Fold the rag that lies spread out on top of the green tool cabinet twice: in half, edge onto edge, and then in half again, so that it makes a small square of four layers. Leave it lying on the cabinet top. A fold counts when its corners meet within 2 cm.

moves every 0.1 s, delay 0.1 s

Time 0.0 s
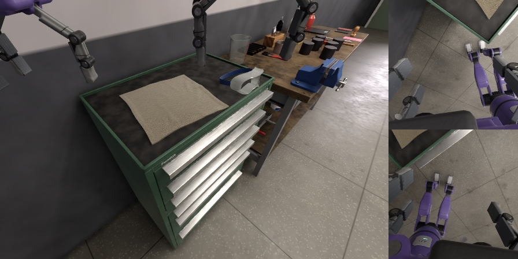C545 R522527318500600500600500499128e597483283 L439536315499600500600501498128e384486251

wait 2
L499500500
L497499500500499500500
L494499500501499499500
L493498500501498499500e495502493
L491498499501498499500e496501492
L490498499501498498500e494503492
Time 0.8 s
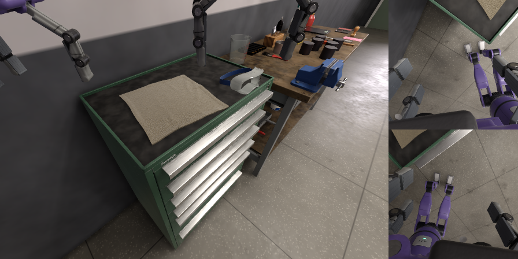C545 R522527318500600500600500499128e597483283 L436536315500600501600500500128e383487250

L489499499501497498500e492505491
L487499500502497498500e492506491
L486499499502497498500e491508490
L486500499501497497500e490510491
L487501499501498496500e489512491
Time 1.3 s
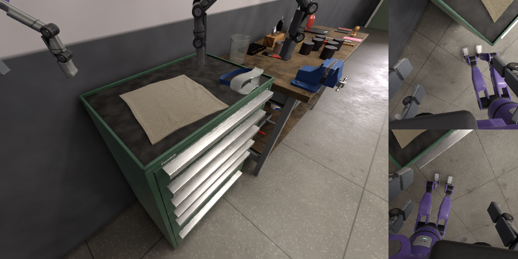C545 R522527318500600500600500499128e597483283 L430535314505600504600495506128e378491245

L487502500502498496500e489514492
L488504500501498496500e489516493
L490505500501498495500e490516495
L492506501501499494500e490518496
L495508502500500494500e491519499
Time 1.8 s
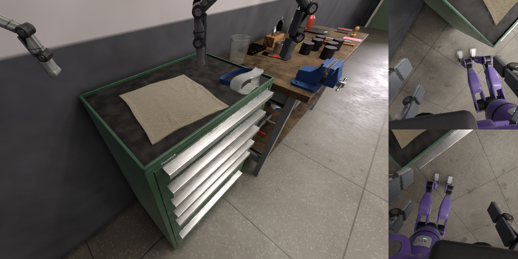C545 R522527318500600500600500499128e597483283 L423537314513599507599486510128e372499241

L498510503500501494500
L501511504500501494500e493521505
L505511504500502494500e494522508
L510510506500504494500e496521512
L513511507499505494500e498520516
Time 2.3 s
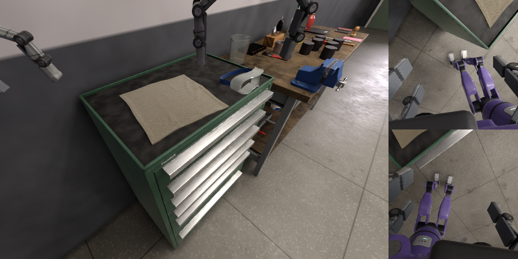C545 R522527318500600500600500499128e597483283 L423542316526596507596474508128e367511242

L517511507499506495500e500519519
L521510508499507496500e502518522
L525509508500508496500e505514524
L527507508500509497500e506512524
L529506507500510498500e508511526
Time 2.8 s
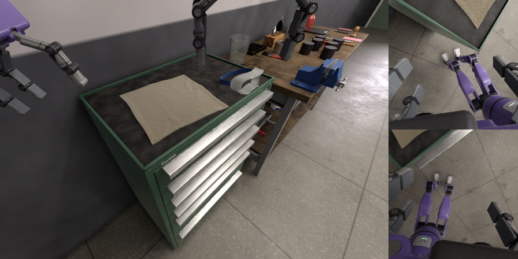C545 R522527318500600500600500499128e597483283 L433547320535594502594465496128e368522254

L530506507501511499500e511505527
L531506506501513500500e513501527
Re499500500 L531505506502514501500e514499527
Re499500500 L530506506503514502500e516497527
L529506505503515504500e517493525
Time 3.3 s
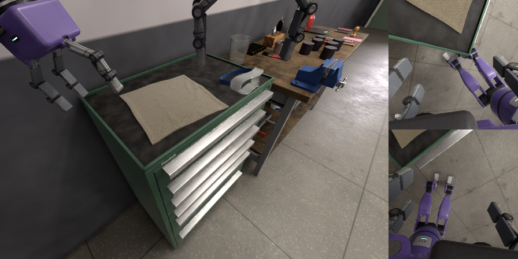C545 R522527318500600500600500499128e597483283 L450551324535594495590465474128e375524270

L528505504504515505500e519490525
L526505504504515505500e518490522
L524505503504515505500e518489520
L521504503505514506500e519485518
L519503503505513507500e518485516
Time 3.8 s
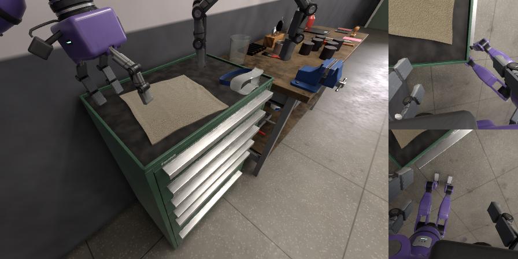C545 R522528318500600500600500499128e597483283 L465554326524597492581476446128e385520284

L517502502504513506500e518484514
L514502502504512506500e516485511
L511502501504510506500e515485509
L510501501504509506500e514484507
L508500502503508505500e512487506
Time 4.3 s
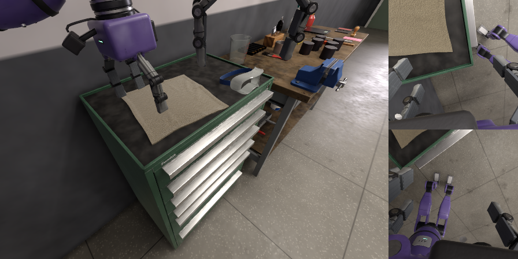C545 R522527318500600500600500499128e597482283 L473556327510599495568490427128e395511291

L507500501502506504500e510490505
L505499501502505504500e508490503
L503500501502504503500e506493502
L502500501501503502500
L501500500501501501500
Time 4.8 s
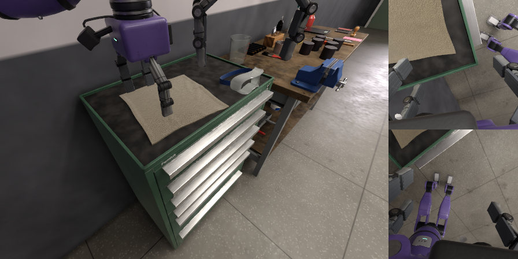C545 R522528318500600500600500499128e597483283 L477556328501600499559499419128e400505294

hold
L500500500500500500500
hold
hold
R500508508500505500460 L500503500501500501460
R500516517501511500460 L500507500502500501460
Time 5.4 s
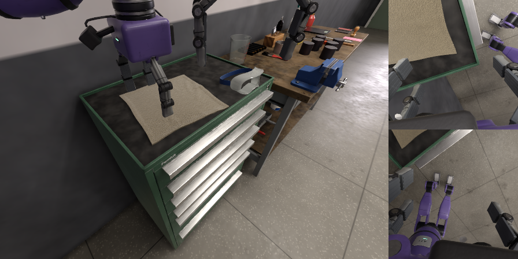C545 R522527318500600500600500499128e597483283 L477556328500600500558500419128e401505294

R500523524501515501460 L501511500502500501460
R500526528501517501500 L500513500502500501500
R500528529501518501500 L500514499502500502500
R499527529502518501460 L500513500502500501460
R499527529502518502460e494508509 L501513500501500500460e500501500
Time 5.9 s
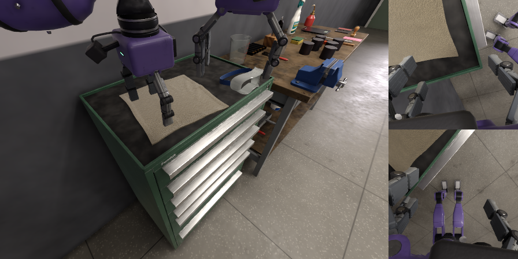C545 R522540331499600501596501470108e595487288 L477562328497600504558505419108e401507295

R499528529502518502460e494508509 L500513500501500501460
R500528529501518501460e493509510 L500512500500500501460
R500529529501518501460 L500513500500500500460
R499532529502518502460 L500514500500500500460
R499534529502518502472 L499513500500500500476
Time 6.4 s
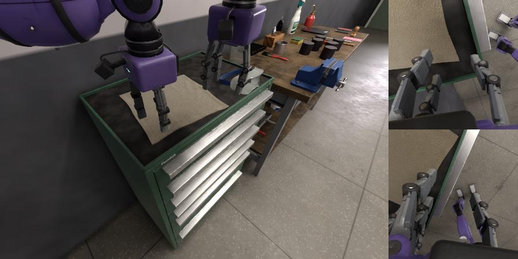C545 R522556347498600503579503439058e591493295 L477569328496600505558506419054e401508295

R500534525501516502500 L500511500
R500532520501513502500 L500510500
R500526514501509501500 L500508500
R500518509501506500500e496505504 L500505500501500500500
R499509504
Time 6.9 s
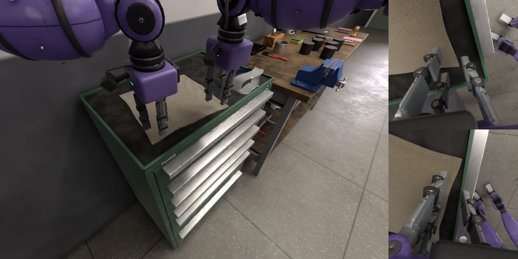C545 R522573359496600505560506420030e587502301 L477575328496600505558506419030e401511296

hold
hold
hold
R496507501500500500494 L498508501
R493515502 L497516502
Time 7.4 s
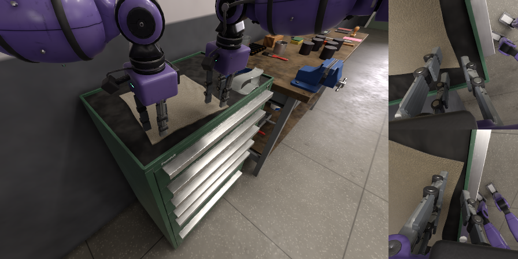C545 R522576361496600505558506419030e586502301 L477576328496600506558507419030e401511296

R493519502 L497519501
R496518502 L499517501
R499515501 L500514500
R500511500 L500511500
R500509499 L500509500
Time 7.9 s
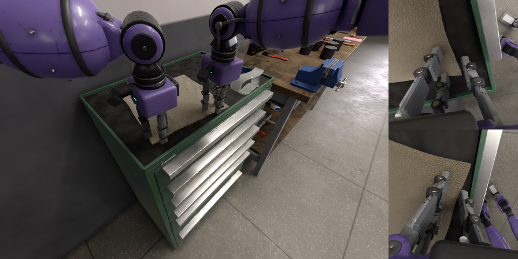C545 R519585361497600505558506419024e584506304 L476584329496600506558507419030e400516297

R500511499 L500510500
R500511500
hold
R500511500499500500500 L499510501
hold
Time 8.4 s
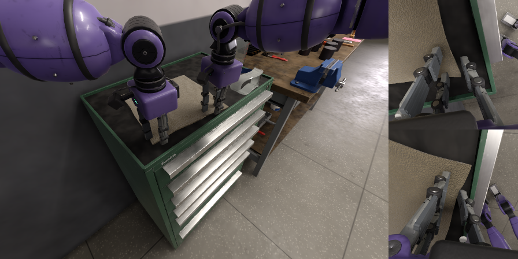C544 R519585362496600507558508419024e584507305 L476585329496600507558508419030e400516298

R500510500498500500490 L499510501498500500470
R500507501497499499490 L499506501497500499500
R500503501496499498490 L499503501497500498500
R500503501496500497500 L499503501497500498500
R500504500497500497500 L499504501496500498500
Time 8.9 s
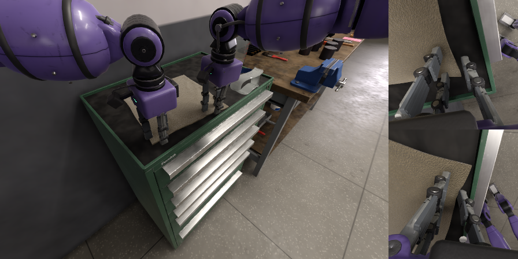C545 R519585362496600504558506419023e583507305 L476585329497600505558506419029e400516297

R501503499498500498493
R501504499499500499493
hold
R501503500499500500495
hold
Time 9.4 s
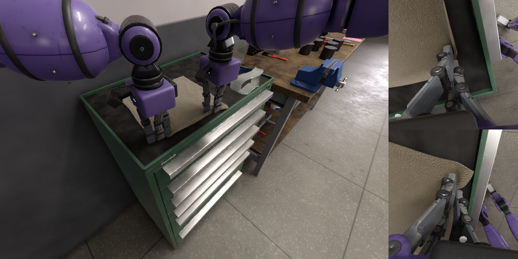C545 R519585362499600502558502418005e581507305 L476586329499600502558502419000e399517296

hold
hold
R498494494500503499500 L494493499499504500500
R495485487500507499500e500485495 L487484499499508500500
R493474479500511499500 L481474497499512500500
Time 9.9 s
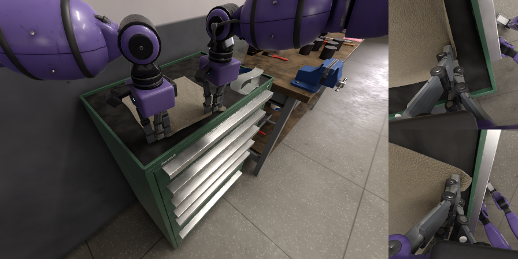C545 R518585360499600501556501417000e581507305 L475584329499600501556501417000e398517295

R492465473499514500500 L478466494499514500500e485484482
R495462472499512500500 L482462490499512500500e487482482
R498461473499509499500 L489462488499509500500e491485486
R499459479499507499500 L493461491499507501500e496486491
R498460489499505500500 L493461497500505501500e500486494
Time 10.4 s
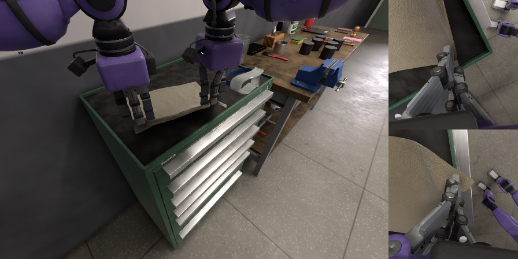C545 R515566347500600501538501407000e584494299 L466566325501600500537500407000e391509287

R494474510 L490475515e502493499
R489491530500501500500 L487492531e505502506
R488505535 L487506535e507505509
R491509529501500500500 L490511529
R497505515 L495507515500500500500
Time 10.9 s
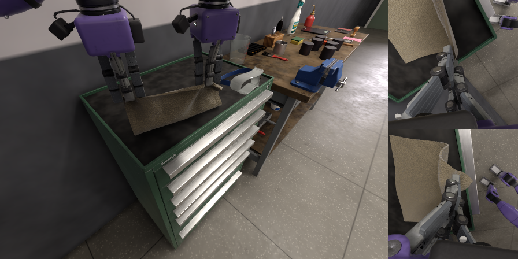C545 R511556353499600500533500406000e577491300 L461555334500600500533500406000e393506287

R500500503
hold
hold
L499502501
hold
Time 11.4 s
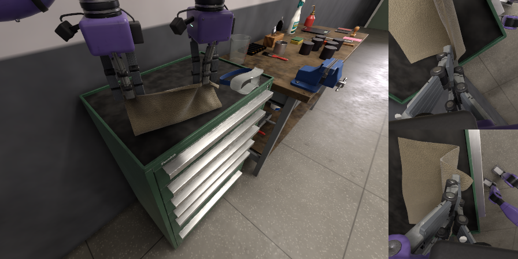C545 R509557357499600501533501406000e574493302 L460557338500600500533500406000e393507288

R501500500
hold
hold
hold
hold
hold
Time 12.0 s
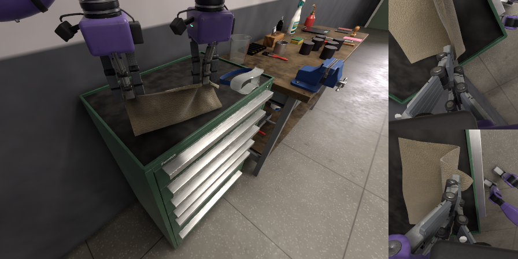C545 R509557357499600501533502406000e574493302 L460557338500600500533500406000e393507288

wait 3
R500501502 L499502501
R497505509501499500500 L497507507500499501500
R493511519502498500500 L493513516
R490518528503498501500 L489520524500498500500
R487524532503499501500 L487526528
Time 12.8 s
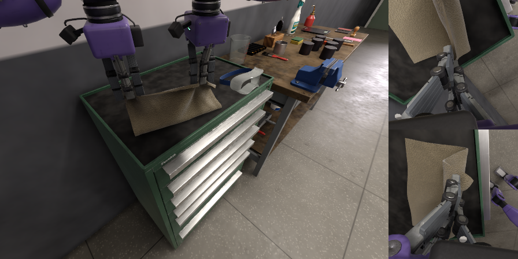C545 R507561363498600503534503406000e571495304 L458560343500600500534500406000e393509289

R487529531 L487530530
R489530529502500500500 L488531528e506512509
R492527523e480516508 L490529523e505510507
R494522517 L493524517
R496516512502500500500 L495518512
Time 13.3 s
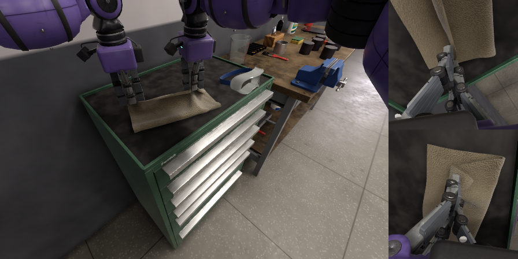C545 R501576377497600505535505406000e558506311 L452575356500600499535499406000e396515293

R498512509 L496513508
R499506505 L498508505
hold
R501500500
hold
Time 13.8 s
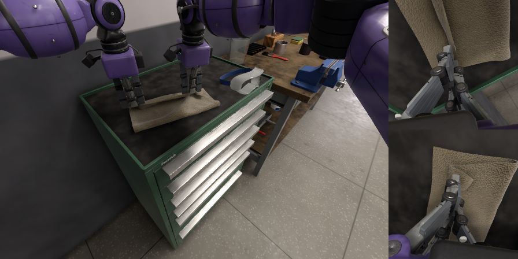C545 R499580381497600506535507406000e555510312 L450580360500600500535500406000e397518295

R501499499 L499499499
R504492494 L501493497
R509484486 L504484494500501500500
R513476478500501500500 L508476488
R515472472499501500500 L511472481500501500500
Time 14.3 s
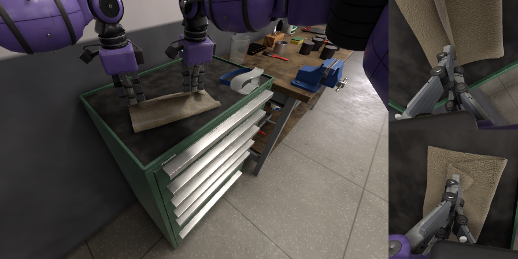C545 R502575376497600507534507406000e559507311 L452575358500600500534500406000e397517294

R515471469498501499500 L512473475
R515474467497500499500 L512475470e495485491
R515479465497500499500 L513480465e495484490
R515485467497500499500 L513486466e495491492
R507493486 L505494486e499497498
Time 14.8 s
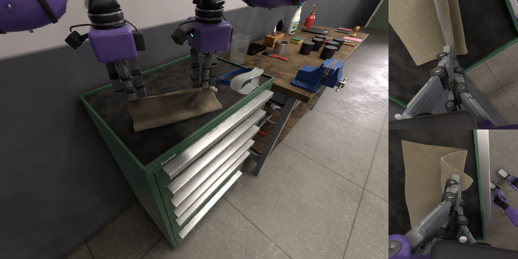C545 R510562359498600504533505406000e574495303 L459562342500600501533501406000e394509290

R497502510500500500500 L495502510
R489513527 L488513527
R486520534501500500500 L485521534
R487525533 L486527533
R489528528502500500500e477518511 L488529529
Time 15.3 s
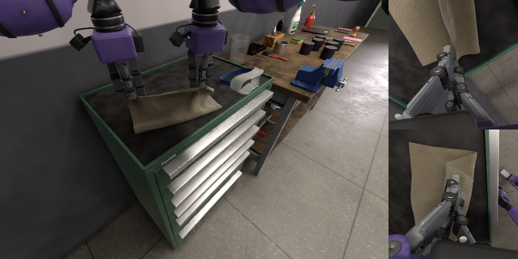C545 R506567367498600505533505406000e570498306 L455566351501600500533500406000e395512291

R491527522e480516509 L490527523
R493523517e486515506 L492523517
R495518513e490513504 L494518512
R497512509e493508502 L496513508
R499506504 L498508504
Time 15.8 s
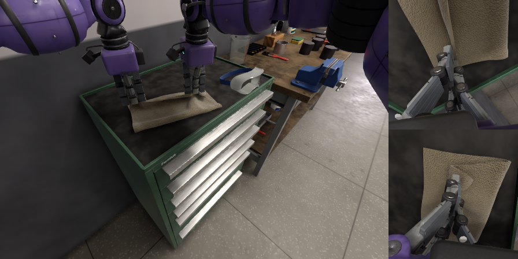C545 R502579377498600506533506406000e560507311 L451578361501600500533500406000e398518295

R500502501501499500500 L499503502
hold
R501500501
R501500501500500500540 L499501501500500501540
R500500502 L498500502
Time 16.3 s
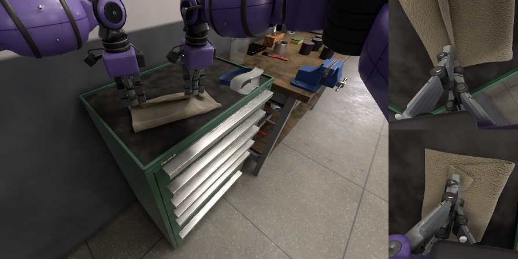C545 R502580378497600506534507406000e559509311 L451580362500600500533500406000e398519296

R499500503 L498500503
R498499505 L498500504
R498499505 L498500505
R498500503 L499500504
hold
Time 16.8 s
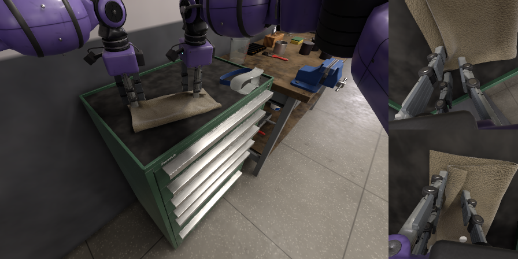C545 R501580380497600506534507406040e557509312 L450579364500600500534500406029e399519297

hold
hold
hold
hold
R497497506503500501500 L498498504500500500490
R495493512505500502500 L497493507
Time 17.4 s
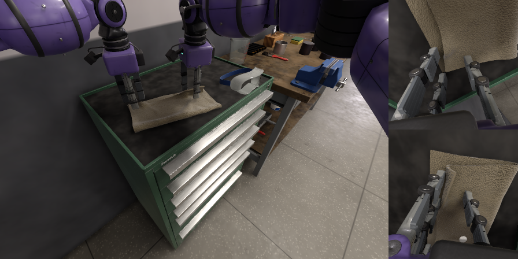C545 R501580380497600506534507406040e556510312 L450579364500600500533500406040e399519297

R494486513506500503500 L497486507
R497480511506500503500 L500479506500499500500
R510475501 L510475505500493500500e512488506
R524474491500500500500 L521474504500486501500e518486509
R530475486 L526478505500483501500e521488511
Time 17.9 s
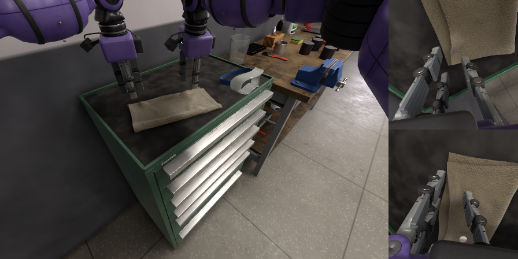C545 R501571385494599515533517407040e559506311 L451570367500600500538500407030e403515298

R530476486498500500500 L526483505500483501500
R530479485498500499500 L524490505500483501500
R531480485498500499500 L524492506500483501500
R534482484497500499500 L525495505500483501500
R535484484497500499500 L526497505500483501500
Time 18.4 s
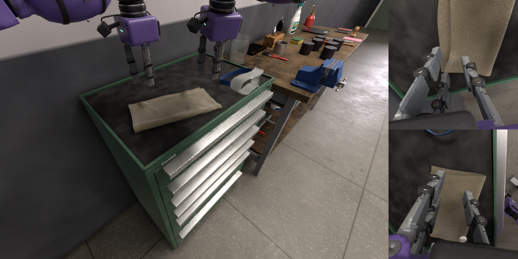C545 R518558377495599514533515407040e576498304 L464562370499600499566500425030e415511305

R535488484e526490484 L525498505500483501500
R535490484498500499500 L524499505500483501500
R536491483497500499500 L524499505501483501500e523495507
R536492483497500499500 L525499505501483501500
R537493483497500499500 L525500505500483501500
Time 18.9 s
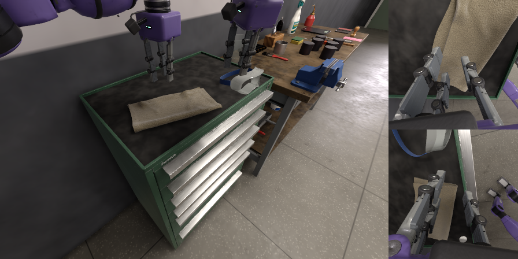C545 R537551368496599510534511406040e591493294 L478561373497600499587502451030e428509309

R536494483 L525501505500483501500
R536495483498500499500 L525502505501483501500
R536495483497500499500e521498481 L525502505501483501500
R537495483497500499500 L525503505501483501500
R537495483498500499500 L525504505501483501500
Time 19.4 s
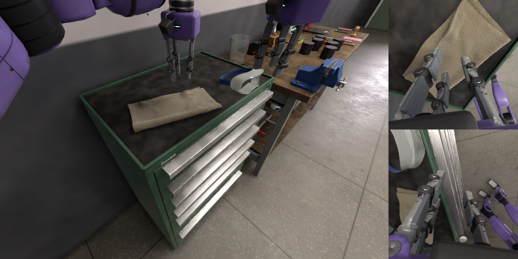C545 R558548358497600506534507406040e605493284 L492561376495600498598504483030e442510313

R537496482498500499500 L525507505501483501500
R536495483498501499500 L525508505501483501500
R536495483497500499500 L525511505501483501500
R536495483497500499500 L524515505502484501500
R533496485 L522517505502485501500
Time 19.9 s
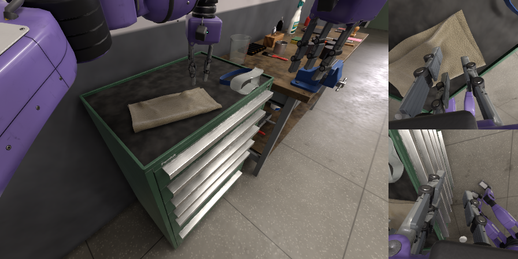C545 R578545348498600503534503406040e617496272 L506565379494600497599506516030e459513314

R528497487499500499500e510501485 L519516504501487501500
R521498490498500499500e506499489 L514513503501490500500
R514498493 L509509502501494500500
R506499497 L504504502500497500500
R502500499500500499500 L502502501500499500500
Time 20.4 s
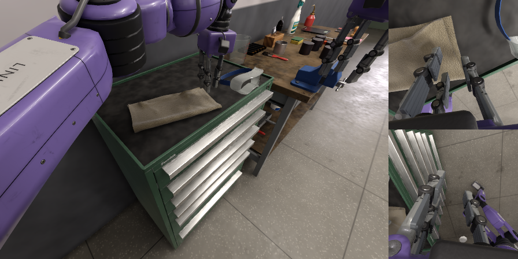C545 R592543342499600500534500406040e622497264 L515573381493600497593507537030e471518314

hold
R499500501
L500502500
R500500500 L502514498499500503500
L504526496498500505500
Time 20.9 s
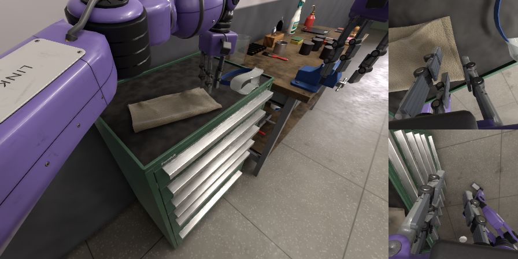C545 R593543342500600500534500406040e622497264 L516574381494600497592507538030e472519313

L504525496
L501517499
L499510500
L500507500
L500504500
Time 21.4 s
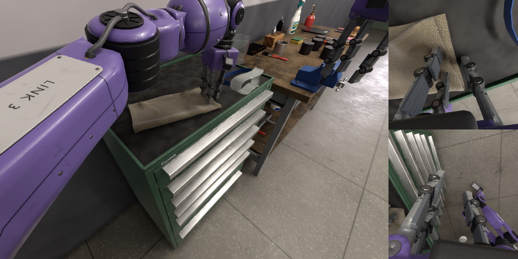C545 R593543342500600500534500406040e623497264 L517584380489599495592512538030e476524313

L500504500
hold
hold
L499504500501500498470e489496503
L499504500501500496500
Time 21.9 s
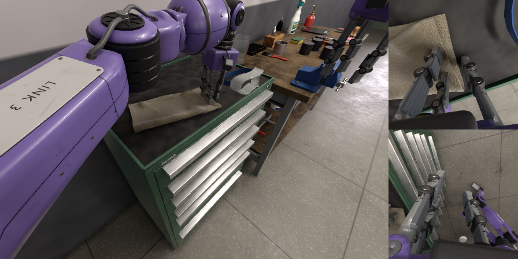C545 R593543342500600500534500406040e622497264 L517584380489599496592512538030e476525314

L499504500502500494500
L499504500502500494500
hold
L501504500500500498500
hold
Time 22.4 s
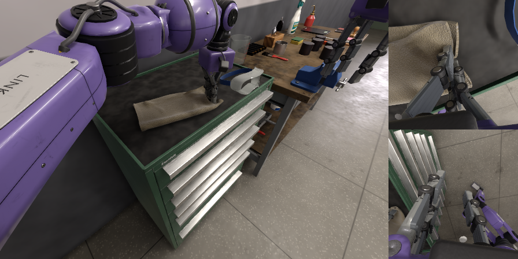C545 R593543342500600500534500406040e623497264 L517585380496600499592504538000e466523315

hold
L500493500
L500482499500500499500
L497469499501500498500
L494460498501500498500
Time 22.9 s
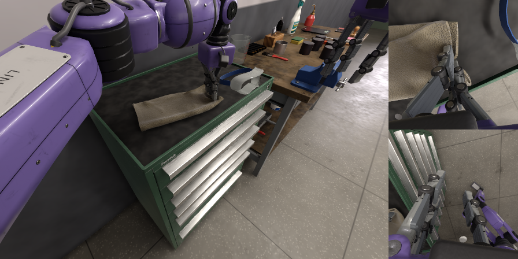C545 R593543342500600500534500406040e622497264 L516580379498600499592503538000e465521315

L491457496500500498500
L488459494e487476495
L483462493
L477467491500500500500
L469480487
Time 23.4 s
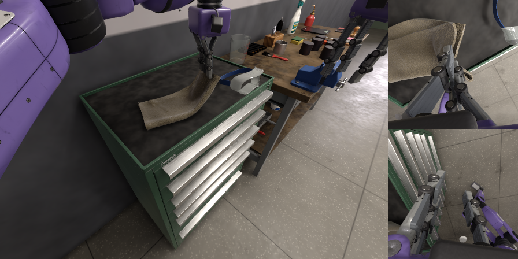C545 R593543342500600500534500406040e622497264 L509557376500600500592500538000e457509313

L464493485
L467501487
L475503490e471498494
L487503494
hold
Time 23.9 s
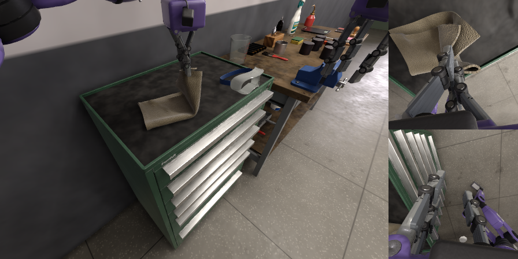C545 R593543342500600500534500406040e623497264 L493554370500600501592500538000e436505310

hold
hold
hold
L500500500
L500500500
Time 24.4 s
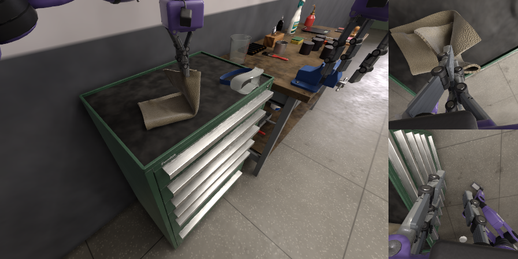C545 R593543342500600500534500406040e622497264 L493554369500600500592500538000e435505310

hold
hold
hold
hold
hold
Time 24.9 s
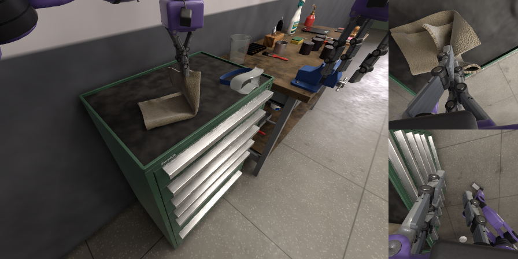C545 R593543342500600500534500406040e622497264 L493554369500600500592500538000e435505310

hold
hold
hold
L491501496502500495500
L482503492504500489500
L474504489506500485500
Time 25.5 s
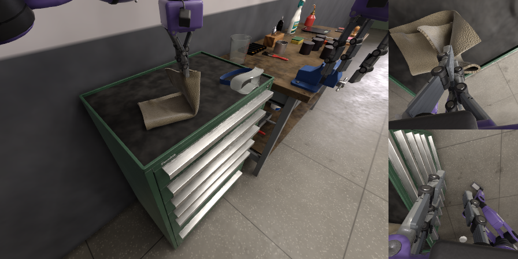C545 R593543342500600500534500406040e622497264 L492554369503600501592497538000e431505309

R498499500 L473506487507500483500
L473509487506500483500
L474513488506500483500e444515466
R501501500 L474517489506500482500e448516463
L474521489506500482500e453517461
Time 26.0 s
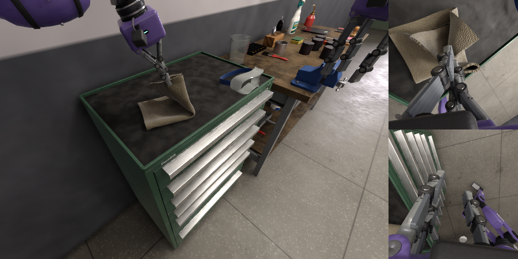C545 R593543342500600500534500406040e622497264 L478559362532594514587465536000e399512295

L476526489507500482500
R500500500 L478530490507500483500
L483528493506500486500
L487525496504500489500
L492520497503500492500
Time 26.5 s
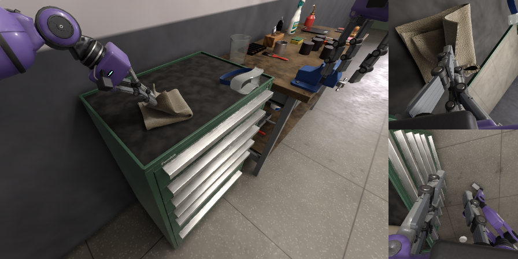C545 R593543342500600500534500406040e623497264 L466573357559577525571436529000e379522275

L495515498502500495500
L497507499501500497500
L498502500500500499500
hold
R500500500
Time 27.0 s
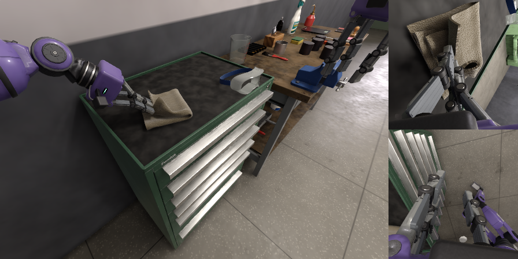C545 R593543342500600500534500406040e622497264 L463579356565571527565429527000e375525271

hold
L500500499501500500500
L498499498506500502500
L497497498512500504500
L497496497514501504500
L497497496514500504500
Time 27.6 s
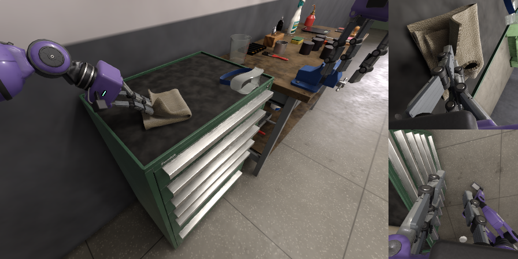C545 R593543342500600500534500406040e622497264 L463579356563570534568429520000e374524268

L496497497514500505500
L496496497514500505500
L497497497514500505500
L497498497513500505500
L497497498511500504500
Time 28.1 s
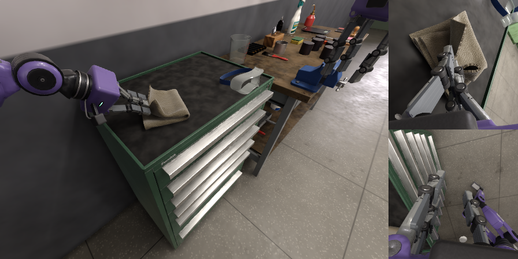C545 R593543342500600500534500406040e622497264 L461577354557563552574433501000e371520260

L499498498508500503500
L500499499
L500499500501500500500
hold
hold
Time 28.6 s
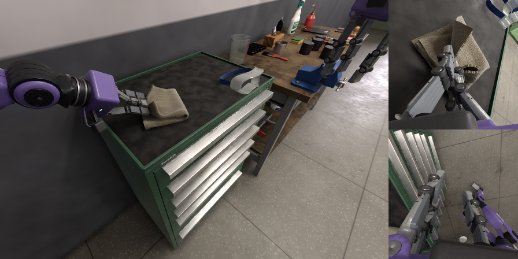C545 R593543342500600500534500406040e622497264 L460576353554559560577437492000e370519258

hold
hold
L499500499500500500534
L497500499
L496499499
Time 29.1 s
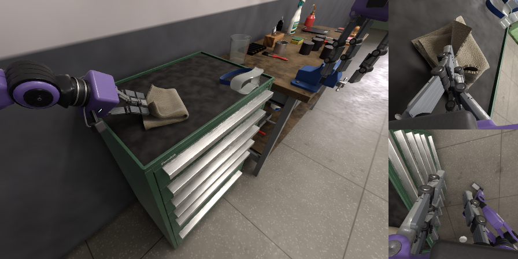C545 R593543342500600500534500406040e622497264 L460576353554559560577437492000e370519257

L496498498
L497498499
hold
hold
hold
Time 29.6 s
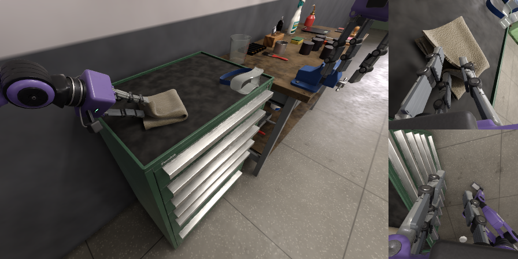C545 R593543342500600500534500406040e622497264 L458575352554559560577437493034e369518256

hold
hold
hold
hold
L501500501495498503500
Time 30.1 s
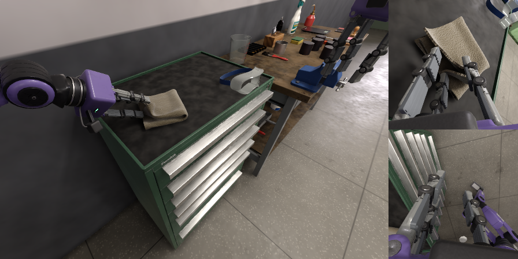C545 R593543342500600500534500406040e622497264 L458575352554559560577437492034e369518256

L501500501489496506500
L502499501487494507500
L504499501486494509500e511498524
L505500502485494510500
L504500502485494510500
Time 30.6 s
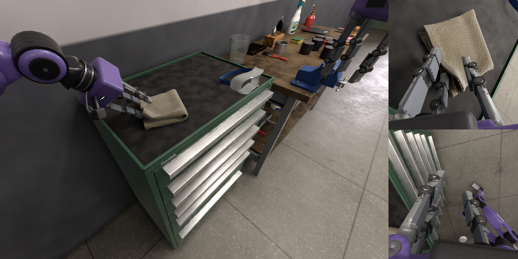C545 R593543342500600500534500406040e622497264 L460575353541577549584447512034e373518264

L504500502485495510500
L505500502484496511500
L505500502484497511500
L505500502485497511500
L504500500485498510500
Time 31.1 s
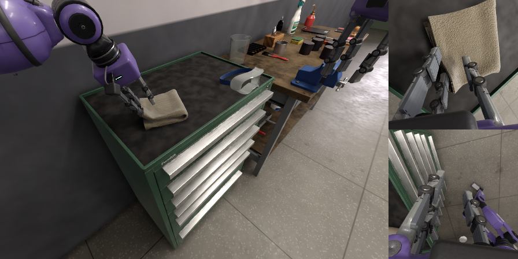C545 R593543342500600500534500406040e622497264 L462575354521594526590471532034e384518281

L504500498486499509500
L503499495487499508500
L502499490489499508500e519493515
L501500485493500508500
L500499481496500506500
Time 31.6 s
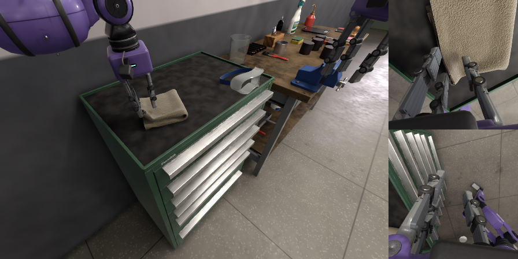C545 R593543342500600500534500406040e622497264 L463574351504600502592495538034e396516294

L498498478498500503500
L496497477
L495492477
L495485479
L497472484
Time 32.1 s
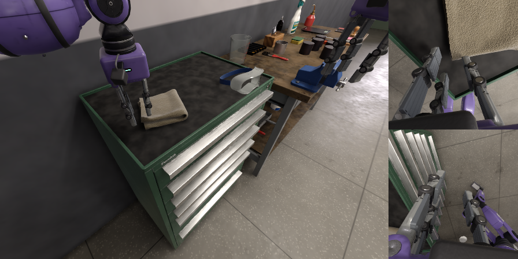C545 R593543342500600500534500406040e622497264 L462572338500600500592500538034e394514291

L499461489
L500457493e503481496
L500461497
L500471499
L501481500
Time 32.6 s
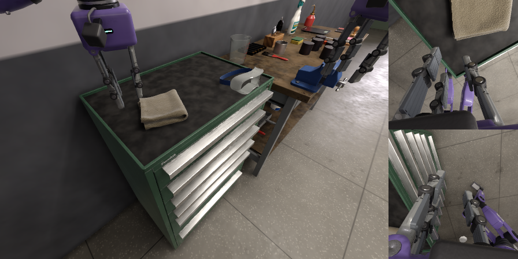C545 R593543342500600500534500406040e622497264 L461551334501600500592499538034e392506287

L501491501
L500497501500500501500
hold
hold
hold
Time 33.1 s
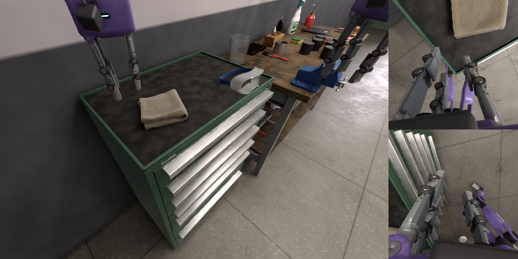C545 R593543342500600500534500406040e622497264 L461548334500600500592500538034e394505288

hold
hold
hold
hold
hold
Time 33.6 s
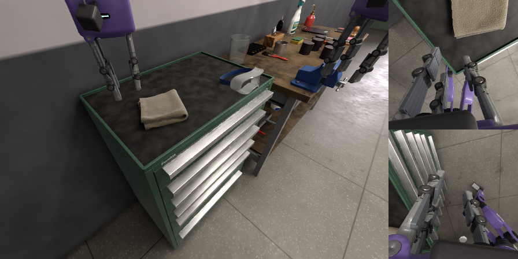C545 R593543342500600500534500406040e622497264 L461548334500600500592500538034e394505288

hold
hold
hold
hold
hold
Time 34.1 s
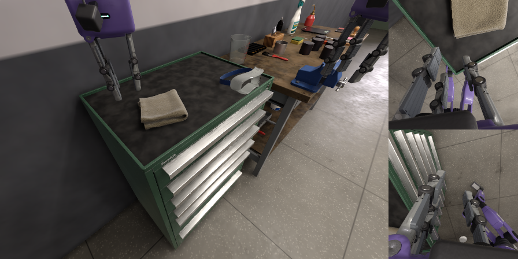C545 R593543342500600500534500406040e622497264 L461548334500600500592500538034e394505288

done
